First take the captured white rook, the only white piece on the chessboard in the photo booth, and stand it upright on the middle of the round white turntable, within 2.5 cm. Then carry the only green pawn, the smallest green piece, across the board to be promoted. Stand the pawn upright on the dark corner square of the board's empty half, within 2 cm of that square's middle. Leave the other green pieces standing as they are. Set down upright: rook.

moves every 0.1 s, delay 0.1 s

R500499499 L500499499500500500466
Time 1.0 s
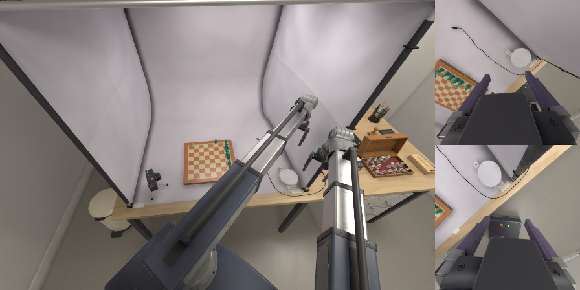C548 R610682361500600500577500436080e599620338 L599683414500600500577500436080e583620395

R500499498 L492499502500499500500
R501499497 L480499507500497500500
R502499495 L465499512500494500500
R502499493 L454499516500493500500
R503499491 L448499518500492500500
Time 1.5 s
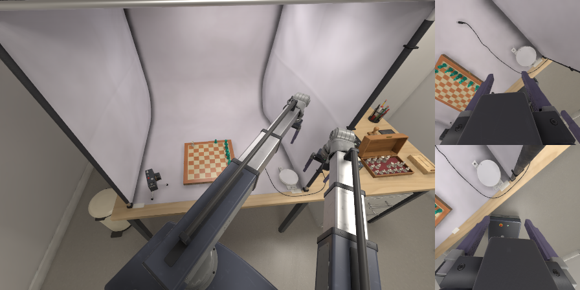C548 R610683359500600500577500436080e600620337 L589683418500600500580500441059e576620397

R503499491 L446499519501492500500
R503499492 L447499518501491500500
R503499492 L448499518500491500500
R503499492 L448499518500492500500
R503499492 L448499518500492501500
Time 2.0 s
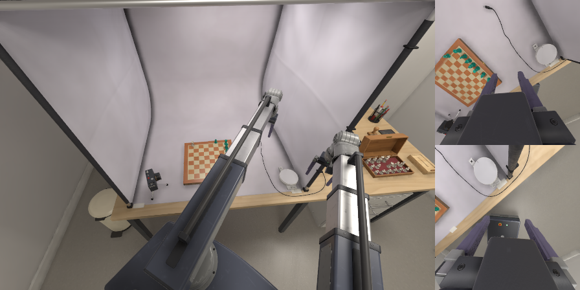C548 R612682355500600500577500436080e601620333 L562683428501600500589499454046e552620405

R503499492 L448499518500492501500
R503499491 L447499519500492500500
R503499491 L447499518500492500500
R504499492 L447499518500492500500
R504499492 L447499518501491501500
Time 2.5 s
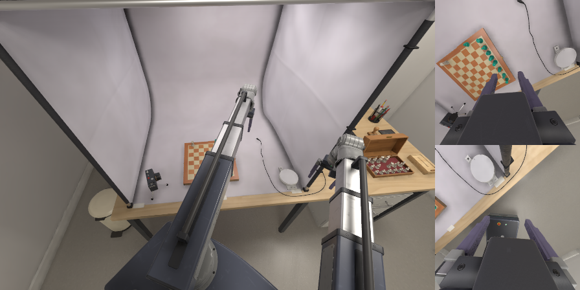C548 R613682351500600500577500436080e602620329 L535683438501600500594499467046e529620413

R503499492 L448499519501491501500
R503499491 L448499518500492500500
R503499492 L448499518500492500500
R503499492 L448499518500492501500
R504499492 L447499518500492501500
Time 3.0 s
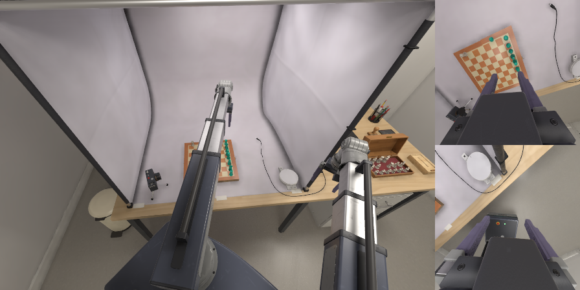C548 R615682348500600500577500436080e603620326 L507683448501600500598500481046e505620422

R504499491 L447499518500492500500
R504499491 L447499518500491500500
R503499491 L448499519501491500500
R503499492 L449499518501492501500
R504499492 L448498518500492501500
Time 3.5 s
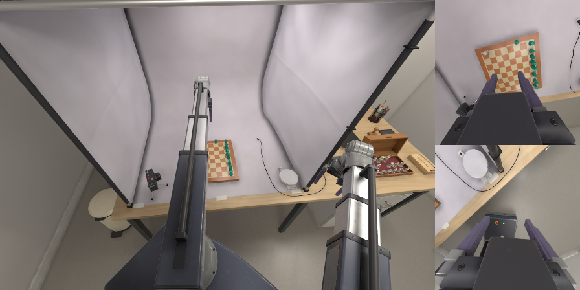C548 R617682344500600500577500436080e605620322 L480683458501600500600499497046e482620432

R504499492 L448498518500492500500
R503499492 L454499516500493500500
R502499494 L464498512500494500500
R502499496 L479498507500496501500
hold
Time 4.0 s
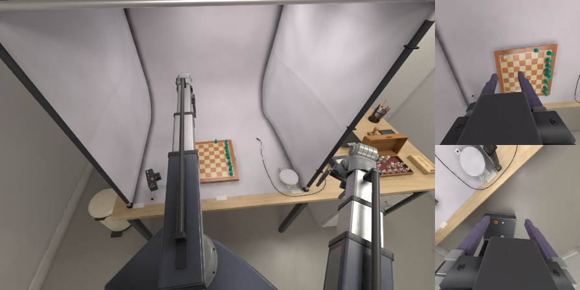C548 R618682340500600500577500436080e606620319 L457683466501600500600499509046e461620441

hold
hold
L500498499
hold
hold
R501499498
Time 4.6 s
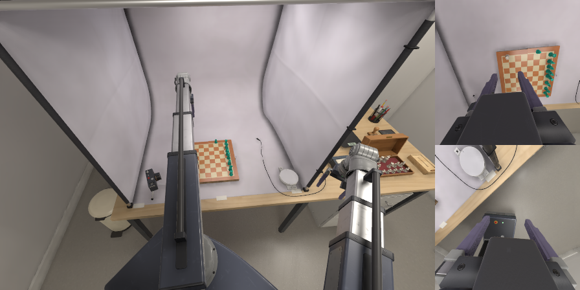C548 R619682340500600500577500436080e606620319 L456683467500600500600500510046e459620442

hold
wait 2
L501499499
R500503499e500503500 L501502499e499503499
R500508499e500509500 L500507499e499509499
R500514499e500515500 L500514499e499515499
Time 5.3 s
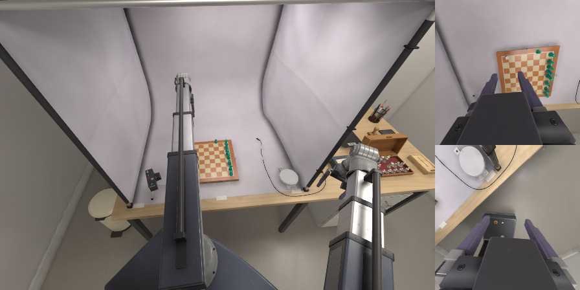C548 R619682340500600500577500436080e606620318 L456683467500600500600500510046e459620442

R501520499e500520500 L500520499e499520499
R501526499e500523500 L501525499e500523499
R501530499e500523500 L501529499e500523499
R500529499e500523500 L501529499e500523500
R500528499e500523500 L500528499e499523500
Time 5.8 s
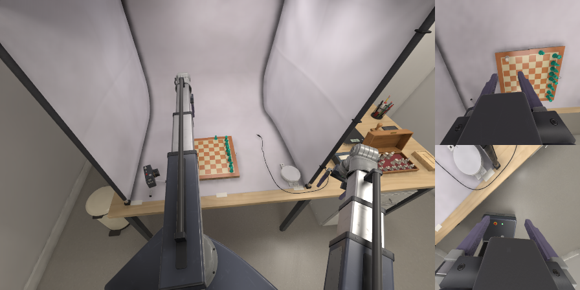C548 R619682340500600500577500436080e606620318 L456683467500600500600500510046e459620442

R500530500e500523500 L500529499e499523500
R501529500e500523500 L500528499e499523500
R501528499e500523500 L501528499e500523500
R500529499e500523499 L501528499e500523500
R500528499e500523500 L501528499e500523500
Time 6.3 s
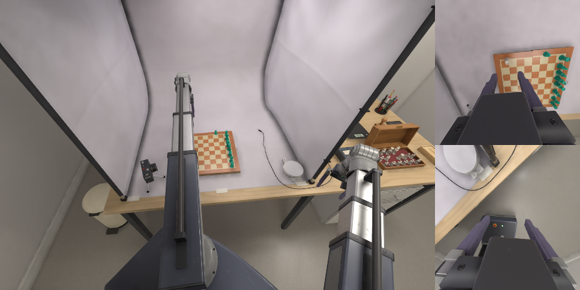C548 R619682340500600500577500436080e606620318 L456683467500600500600500510046e459620442

R500528499e500523500 L500528500e499523500
R501528499e500523500 L500528500e499523500
R501529499e500523500 L500528499e499523500
R501529499e500523500 L500528499e500523499
R500528499e500523500 L500527499e500523499
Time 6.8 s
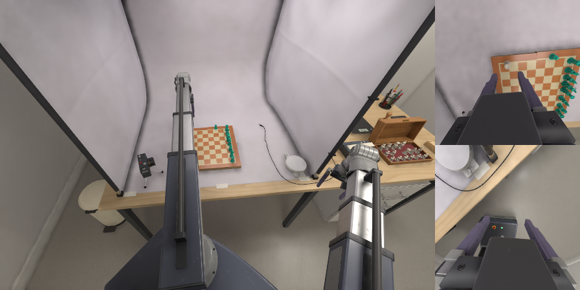C548 R619682340500600500577500436080e606620318 L456683467500600500600500510046e459620442

R500525499e500523500 L501524499e500523500
R500519500e500520500 L501519499e500520499
R500511500e500512500 L501511499e500512500
R500503499
L500498499
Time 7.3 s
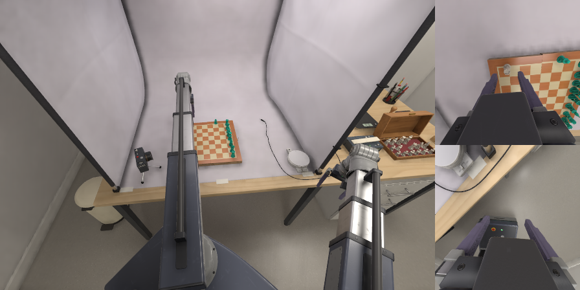C548 R619682340500600500577500436080e606620318 L456683467500600500600500510046e459620442

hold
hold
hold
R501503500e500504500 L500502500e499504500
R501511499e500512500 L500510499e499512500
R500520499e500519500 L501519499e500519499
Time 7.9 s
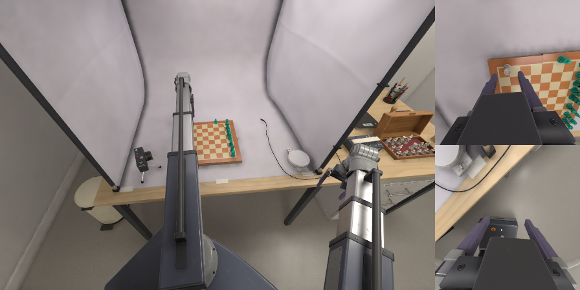C548 R619682340500600500577500436080e606619318 L456683467500600500600500510046e459619442

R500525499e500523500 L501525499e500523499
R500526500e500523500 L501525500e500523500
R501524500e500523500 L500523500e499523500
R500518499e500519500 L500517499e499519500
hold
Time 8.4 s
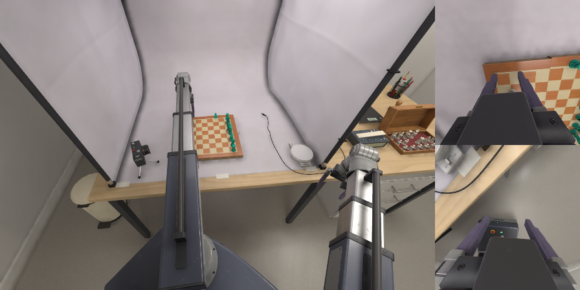C548 R619682340500600500577500436080e606619318 L456683467500600500600500510046e459619442

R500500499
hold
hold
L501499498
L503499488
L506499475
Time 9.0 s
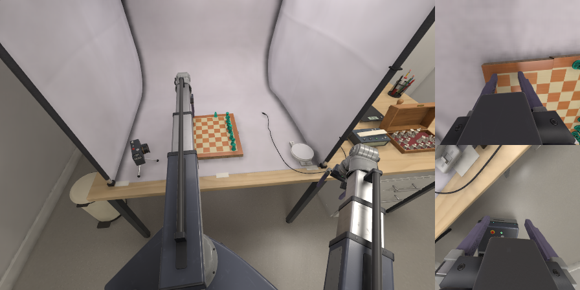C548 R619682340500600500577500436080e606620318 L456683466500600500600500510046e459620441

L509498462
L511499456
L510499459
L507499470
L503499484
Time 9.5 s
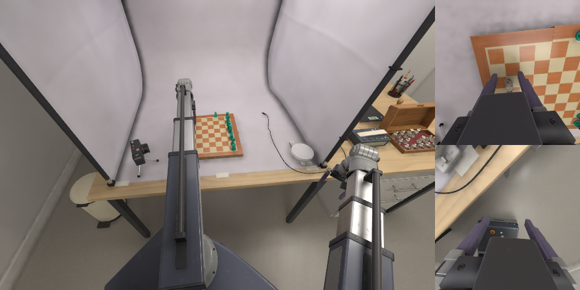C548 R619682340500600500577500436080e606620319 L460683449500600500600500510046e463620424

hold
hold
hold
hold
hold
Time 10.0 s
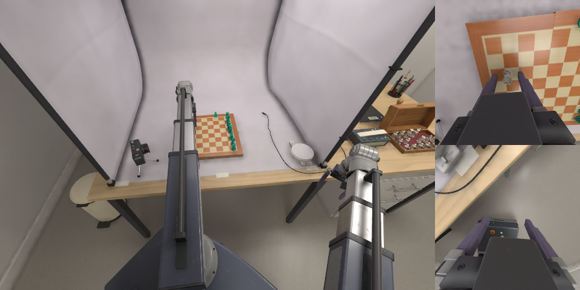C548 R619682340500600500577500436080e606620318 L461683445500600500600500510046e464620420

hold
L501499499
hold
hold
L500499499
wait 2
L500499499501500499460
L500499500501500499460
L500499500500500500460
hold
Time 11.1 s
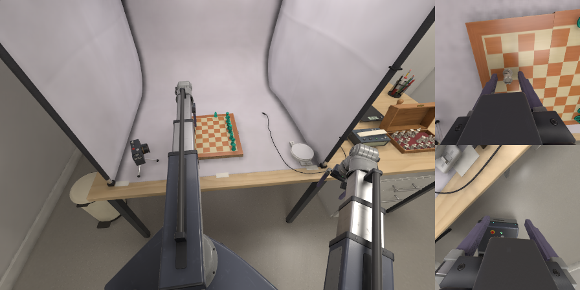C548 R619682340500600500577500436080e606620318 L461683445501600501600499510046e463620420

hold
L500499499500500500464
hold
hold
hold
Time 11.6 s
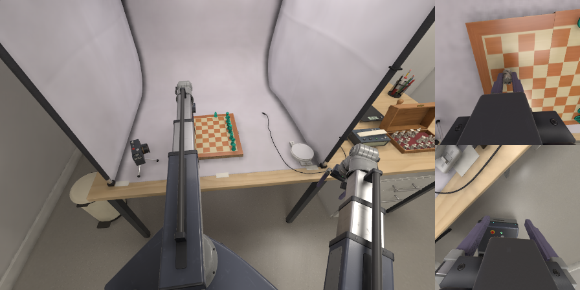C548 R619682340500600500577500436080e606620318 L461683445500600500600500510018e463620420

hold
R501497499 L501497499
R501491499e500492500 L501491499e500492499
R500483499e500484500 L501482500e500484499
R500475500e500478500 L500474500e500478499
R500470500e500477500 L500469499e500477499
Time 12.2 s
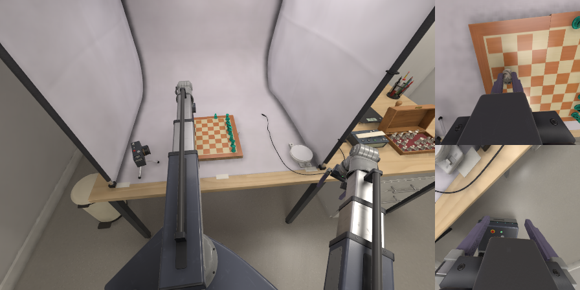C548 R619682340500600500577500436080e606621318 L461683445500600500600500510017e463621420

R500469500e500476500 L500468499e500476499
R500470499e500477500 L500469499e500477499
R500471499e500477500 L500471500e500477499
R501476499e500477500 L500475499e500477499
R501485499e500486500 L501484499e500486499
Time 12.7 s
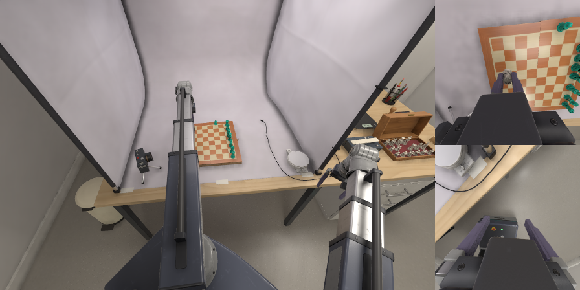C548 R619682340500600500577500436080e606621318 L461683445500600500600500510017e463621420

hold
hold
R500500500
hold
hold
L513498495
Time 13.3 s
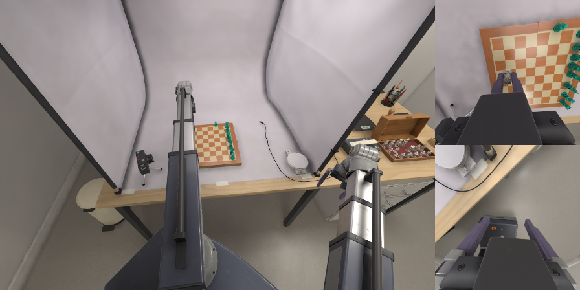C548 R619682340500600500577500436080e606620318 L461683445500600500600500510017e464620420

L527498491
L542498486
L550498484
L555498482
L556498482
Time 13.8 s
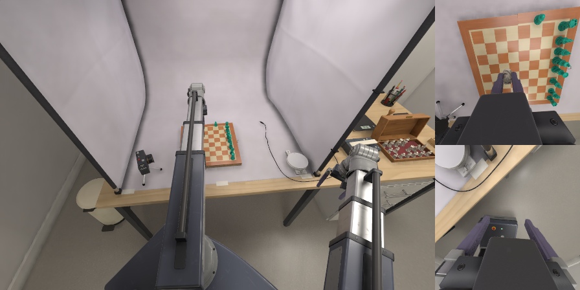C548 R619682340500600500577500436080e606620318 L479683439500600500600500510017e477620415

L555499482
L555499483
L556499482
L555499483
L555499483
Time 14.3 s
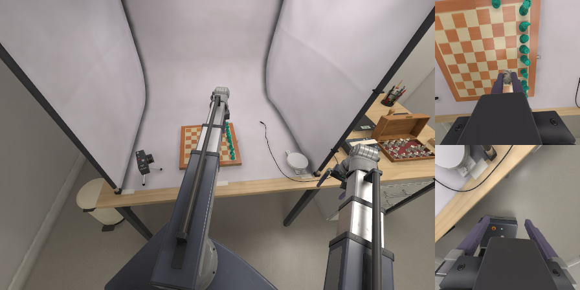C548 R619682340500600500577500436080e606620318 L507683430500600500600500510017e501620406

L556499483
L554499482
L555499482
L555499483
L555499483
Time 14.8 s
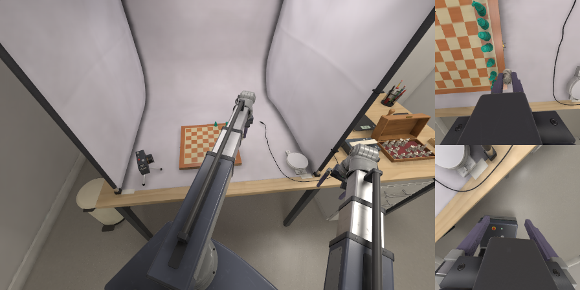C548 R619682340500600500577500436080e606620319 L536682421500600500600500510017e525620398

L555499483
L555499482
L555499483
L555499483
L555499483
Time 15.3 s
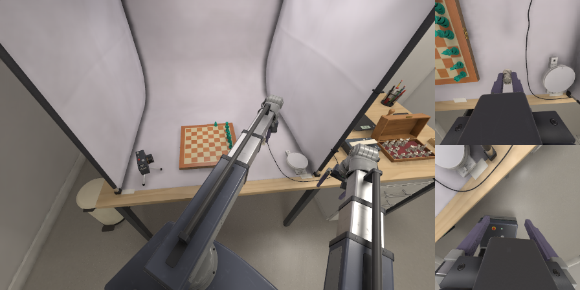C548 R619682340500600500577500436080e606620319 L564682413500600500600500510017e549620391

L555499482
L555499482
L554499483
L554499483
L553499483
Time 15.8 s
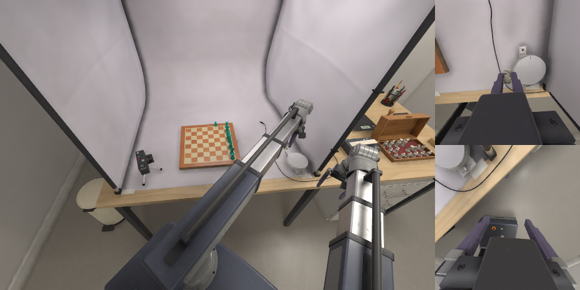C548 R618682340500600500577500436080e606620319 L593682404500600500600500510017e574620385

L544499486
L532499490
L516499495
L505499498
hold
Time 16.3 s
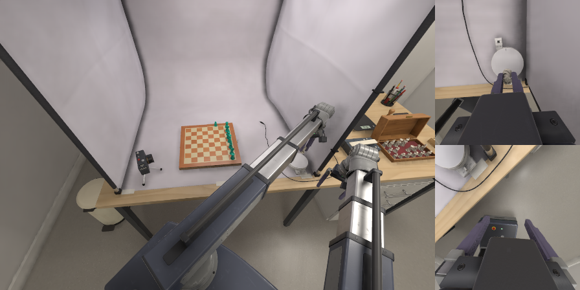C548 R618682340500600500577500436080e606620319 L610683399500600500600500510017e592620381

hold
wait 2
R500504499e500505500 L499504499e501505500
R500512499e500513500 L499512499e501513500
R500521500e500520500 L500521500e501520500
R499526500e500523500 L500526500e501523500
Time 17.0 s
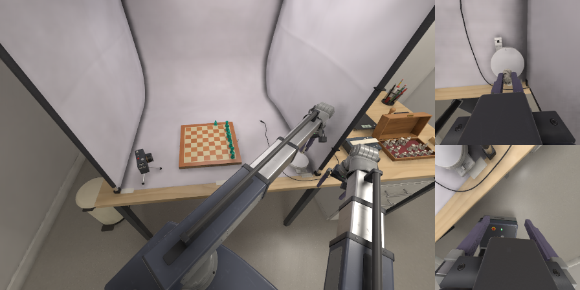C548 R619682340500600500577500436080e606619318 L610682398500600500600500510017e591619381

R499529500e500524500 L500529500e501524500
R499529499e500523500 L499529499e500523500
R500526500e500523500 L500526499e501523500
R500520500e500521500 L500519500e501521500
L500510500
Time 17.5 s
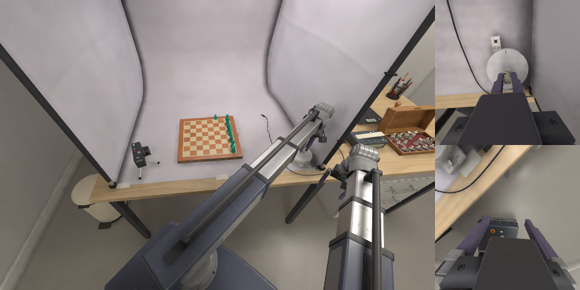C548 R618682340500600500577500436080e606619319 L610683398500600500600500510017e591619381

hold
hold
hold
L499498500500500500529
hold
hold
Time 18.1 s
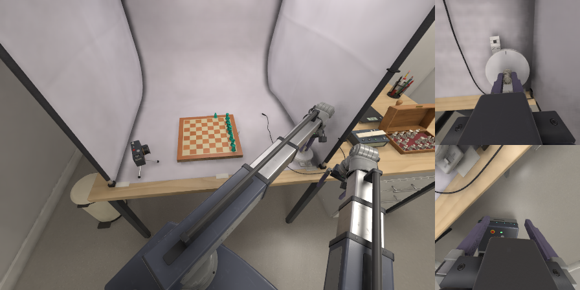C548 R618682340500600500577500436080e606620319 L610683399500600500600500510017e592620381

hold
hold
hold
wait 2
R500497499 L500497499
R500492499e500493500 L500492499e501493499
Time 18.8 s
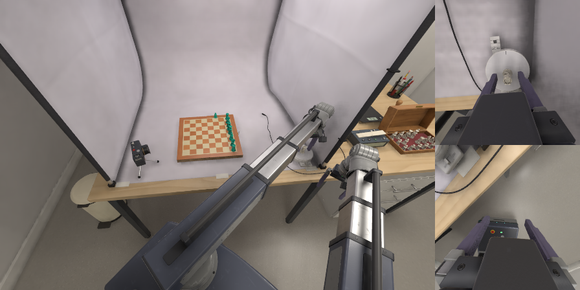C548 R618682340500600500577500436080e606620319 L610683399500600500600500510047e591620381

R500484500e500485500 L500484499e501485499
R499477500e500480500 L500477500e501480500
R499473500e500476500 L500473500e501476500
R499475499e500476500 L499475500e500476500
R500481499e500482500 L499481500e500482500
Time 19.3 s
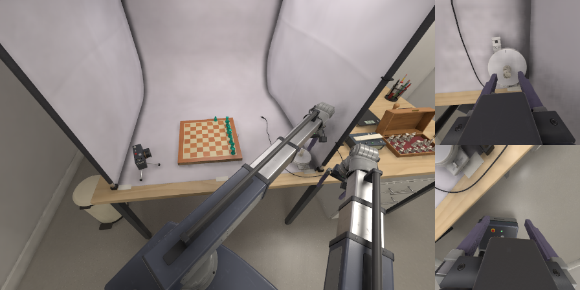C548 R618682340500600500577500436080e606620319 L610683399500600500600500510047e592620381

R500490499e500491500 L500490500e500491500
hold
R500500500 L500500499
hold
hold
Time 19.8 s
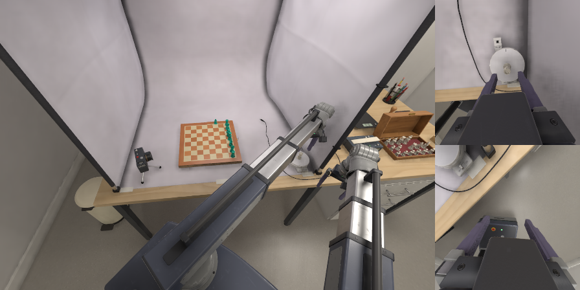C548 R619682340500600500577500436080e606620318 L610683399500600500600500510047e592620381

hold
L487499507
L474499516
L461499525
L455499529
L451499531
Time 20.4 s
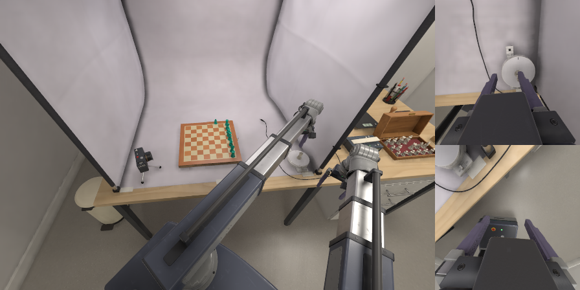C548 R619682340500600500577500436080e606620319 L598683406500600500600500510047e584620386

L450499532
L450499532
L451499531
L451499531
L450499532
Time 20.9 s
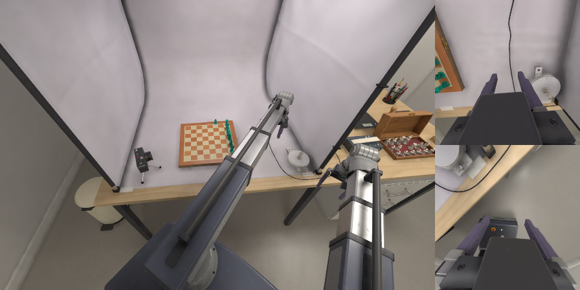C548 R619682340500600500577500436080e606620318 L573683423501600500600499510047e562620400

L451499532
L451499531
L450499531
L451499531
L451499532
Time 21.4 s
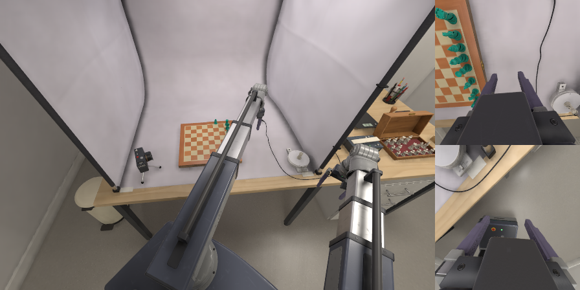C548 R619682340500600500577500436080e606620318 L547683439501600500600499510047e540620414

L451499532
L451499531
L450499531
L450499531
L451499531
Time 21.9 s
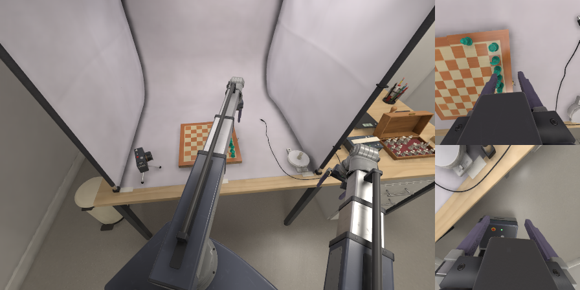C548 R619682340500600500577500436080e606620318 L522683456501600500600499510047e518620430

L451499532
L453499531
L461499525
L472499517501500501500
L485498508
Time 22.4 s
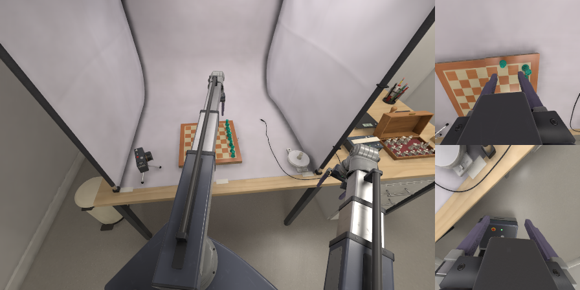C548 R619682340500600500577500436080e606620318 L499683471501600500600499510047e498620445

L495498503
hold
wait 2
R500501499 L500500499
R500508499e500509500 L500507499e500509500
R500517499e500517500 L500516499e500517500
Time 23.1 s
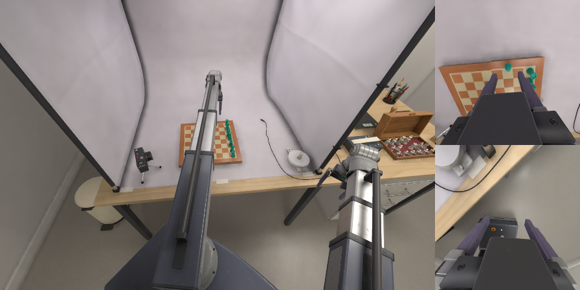C548 R619682340500600500577500436080e606620318 L497683473500600501600500510047e495620447

R500524500e500523500 L501523499e500523500
R500526500e500524500 L501526499e500524501
R500525499e500523500 L500525499e500523501
R500521499e500522500 L500521499e500522501
R501513499e500514500 L500512499e500514501
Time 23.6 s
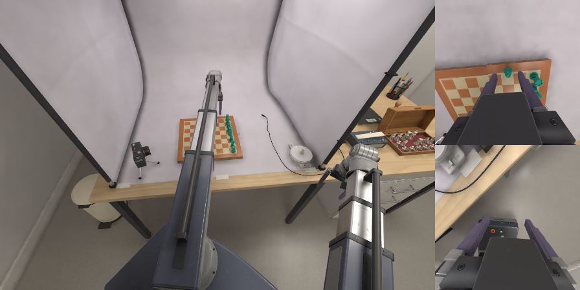C548 R619682340500600500577500436080e606620318 L497683473500600501600500510047e495620447

hold
hold
hold
hold
L500499500500500500460
L501499499500500500460
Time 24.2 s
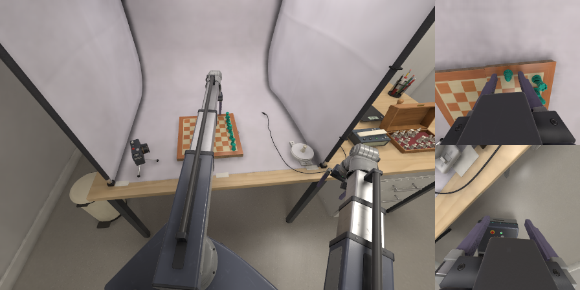C548 R619682340500600500577500436080e606620318 L497683473500600501600500510047e495620447

L501499499499500500460
L501499499499500500460
L501499500500500500464
hold
hold
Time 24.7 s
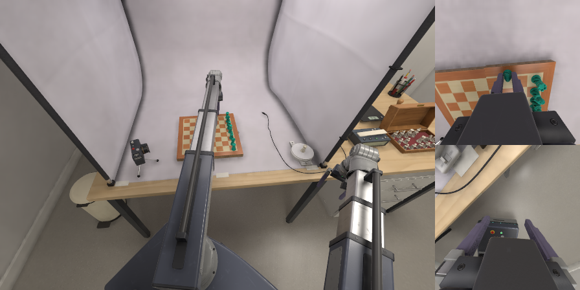C548 R619682340500600500577500436080e606620318 L497683473500600500600500510016e495620448

hold
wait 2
R500497499 L500496499
R500490499e500491500 L500490499e499491500
R500483499e500484500 L500482499e499484500
R500480500e500481500 L500480499e499481500
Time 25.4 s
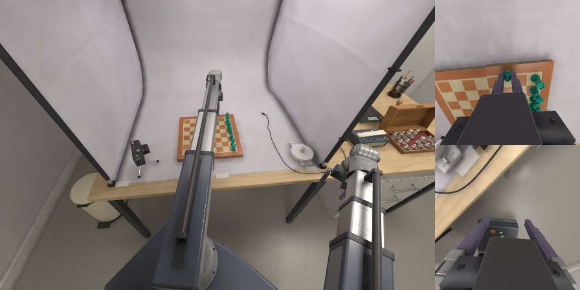C548 R619682340500600500577500436080e606621318 L497683473500600500600500510016e495621447

R500485500e500486500 L500484499e499486500
R500492499
R500498499
hold
hold
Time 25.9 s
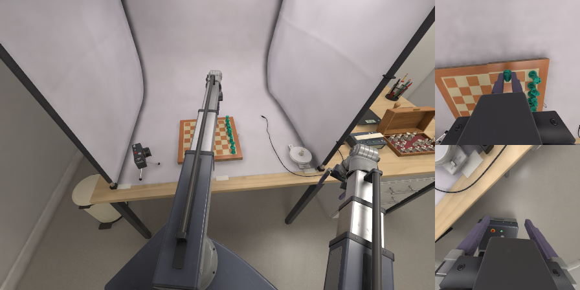C548 R619682340500600500577500436080e606620318 L497683472500600500600500510016e495620447

L488498496
L474498493
L460498489
L453498487
L449498485
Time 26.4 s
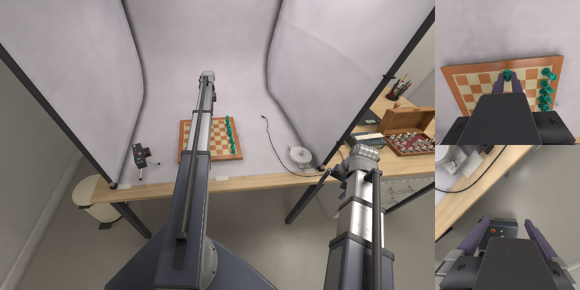C548 R619682340500600500577500436080e606620318 L485683470500600500600500509016e487620445

L449498486
L448498485
L450498486
L459498488
L470498492
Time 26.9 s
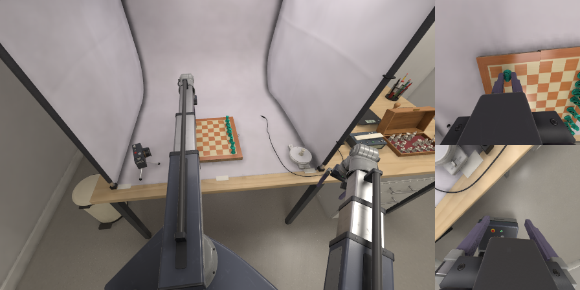C548 R619682340500600500577500436080e606620318 L459683463500600500600500510016e464620438

L485498495
L495498498
hold
hold
hold
R501501499 L501501499
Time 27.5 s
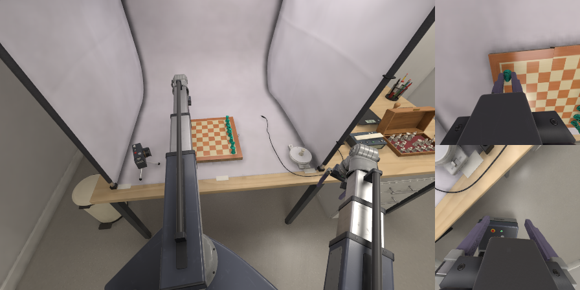C548 R619682340500600500577500436080e606620318 L453683461500600500600500510016e457620436

R501508499e500508500 L501507499e499508500
R500515499e500516500 L500514499e499516500
R500518499e500519500 L500517500e499519500
R500514500e500515500 L500514500e499515500
hold
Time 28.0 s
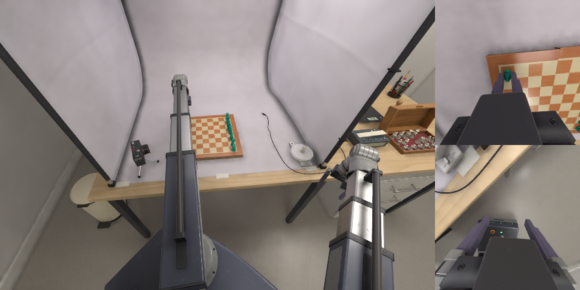C548 R619682340500600500577500436080e606619318 L453683461500600500600500510016e457619436

hold
R500499499
hold
hold
L501499499500500500537
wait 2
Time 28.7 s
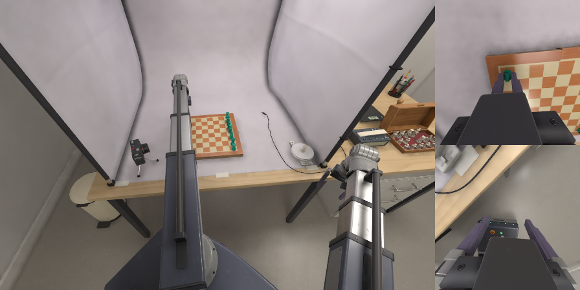C548 R619682340500600500577500436080e606620318 L453683461500600500600500510016e457620436

hold
hold
hold
hold
hold
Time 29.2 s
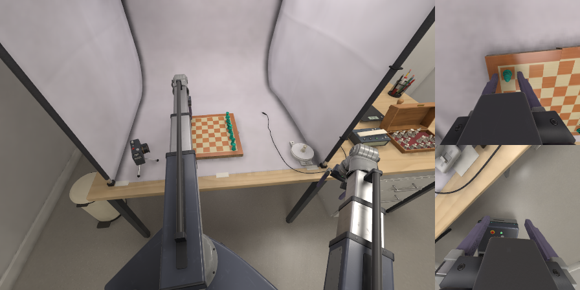C548 R619682340500600500577500436080e606620318 L453683461500600500600500510048e457620436

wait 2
R501498500 L500497499
R501494500e500495500 L500493499e499495499
R500487499e500488500 L500486499e499488500
R500479499e500481499 L500478500e499481500
R500472499e500477500 L500471500e499477500
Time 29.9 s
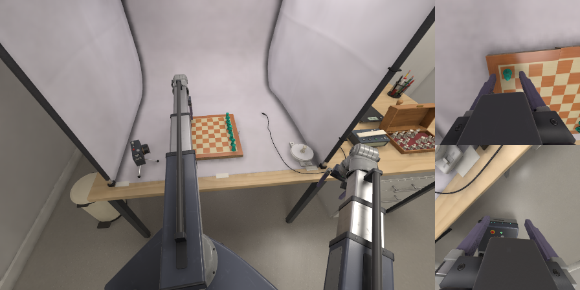C548 R619682340500600500577500436080e606620318 L453683461500600500600500510053e457620436

R501469499e500476500 L501468499e499476500
R500469499e500477500 L501468499e500477499
R500469499e500477500 L501468499e500477499
R500469499e500477500 L500469499e499477500
R501470500e500477500 L500469499e499477499
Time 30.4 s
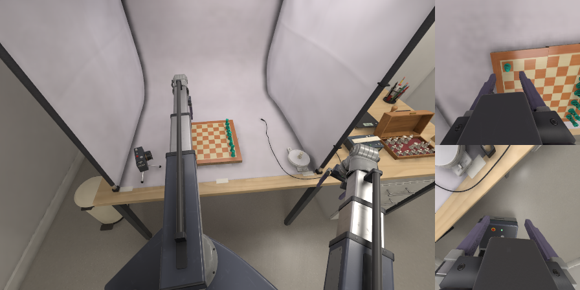C548 R619682340500600500577500436080e606620318 L453683461500600500600500510053e457620436

R501471500e500477500 L500470499e499477500
R500477499e500478500 L501476500e499478500
R500486499e500486499 L501485500e499486500
hold
L500499499
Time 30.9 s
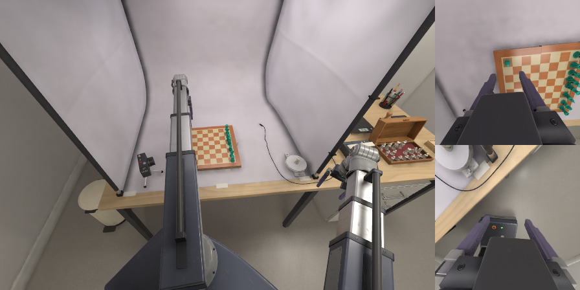C548 R619682340500600500577500436080e606620318 L453683461500600500600500510053e457620437

L500499499
hold
hold
hold
hold
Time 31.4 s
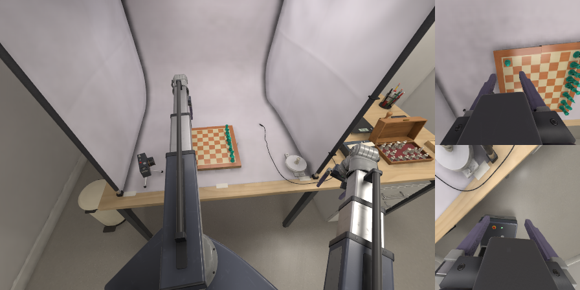C548 R619682340500600500577500436080e606620318 L453683461500600500600500510053e457620436

hold
hold
hold
hold
hold
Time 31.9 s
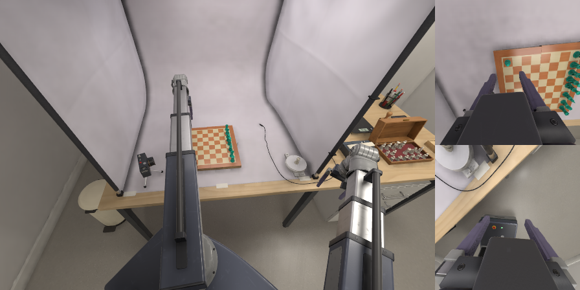C548 R619682340500600500577500436080e606620318 L453683461500600500600500510053e457620436

done
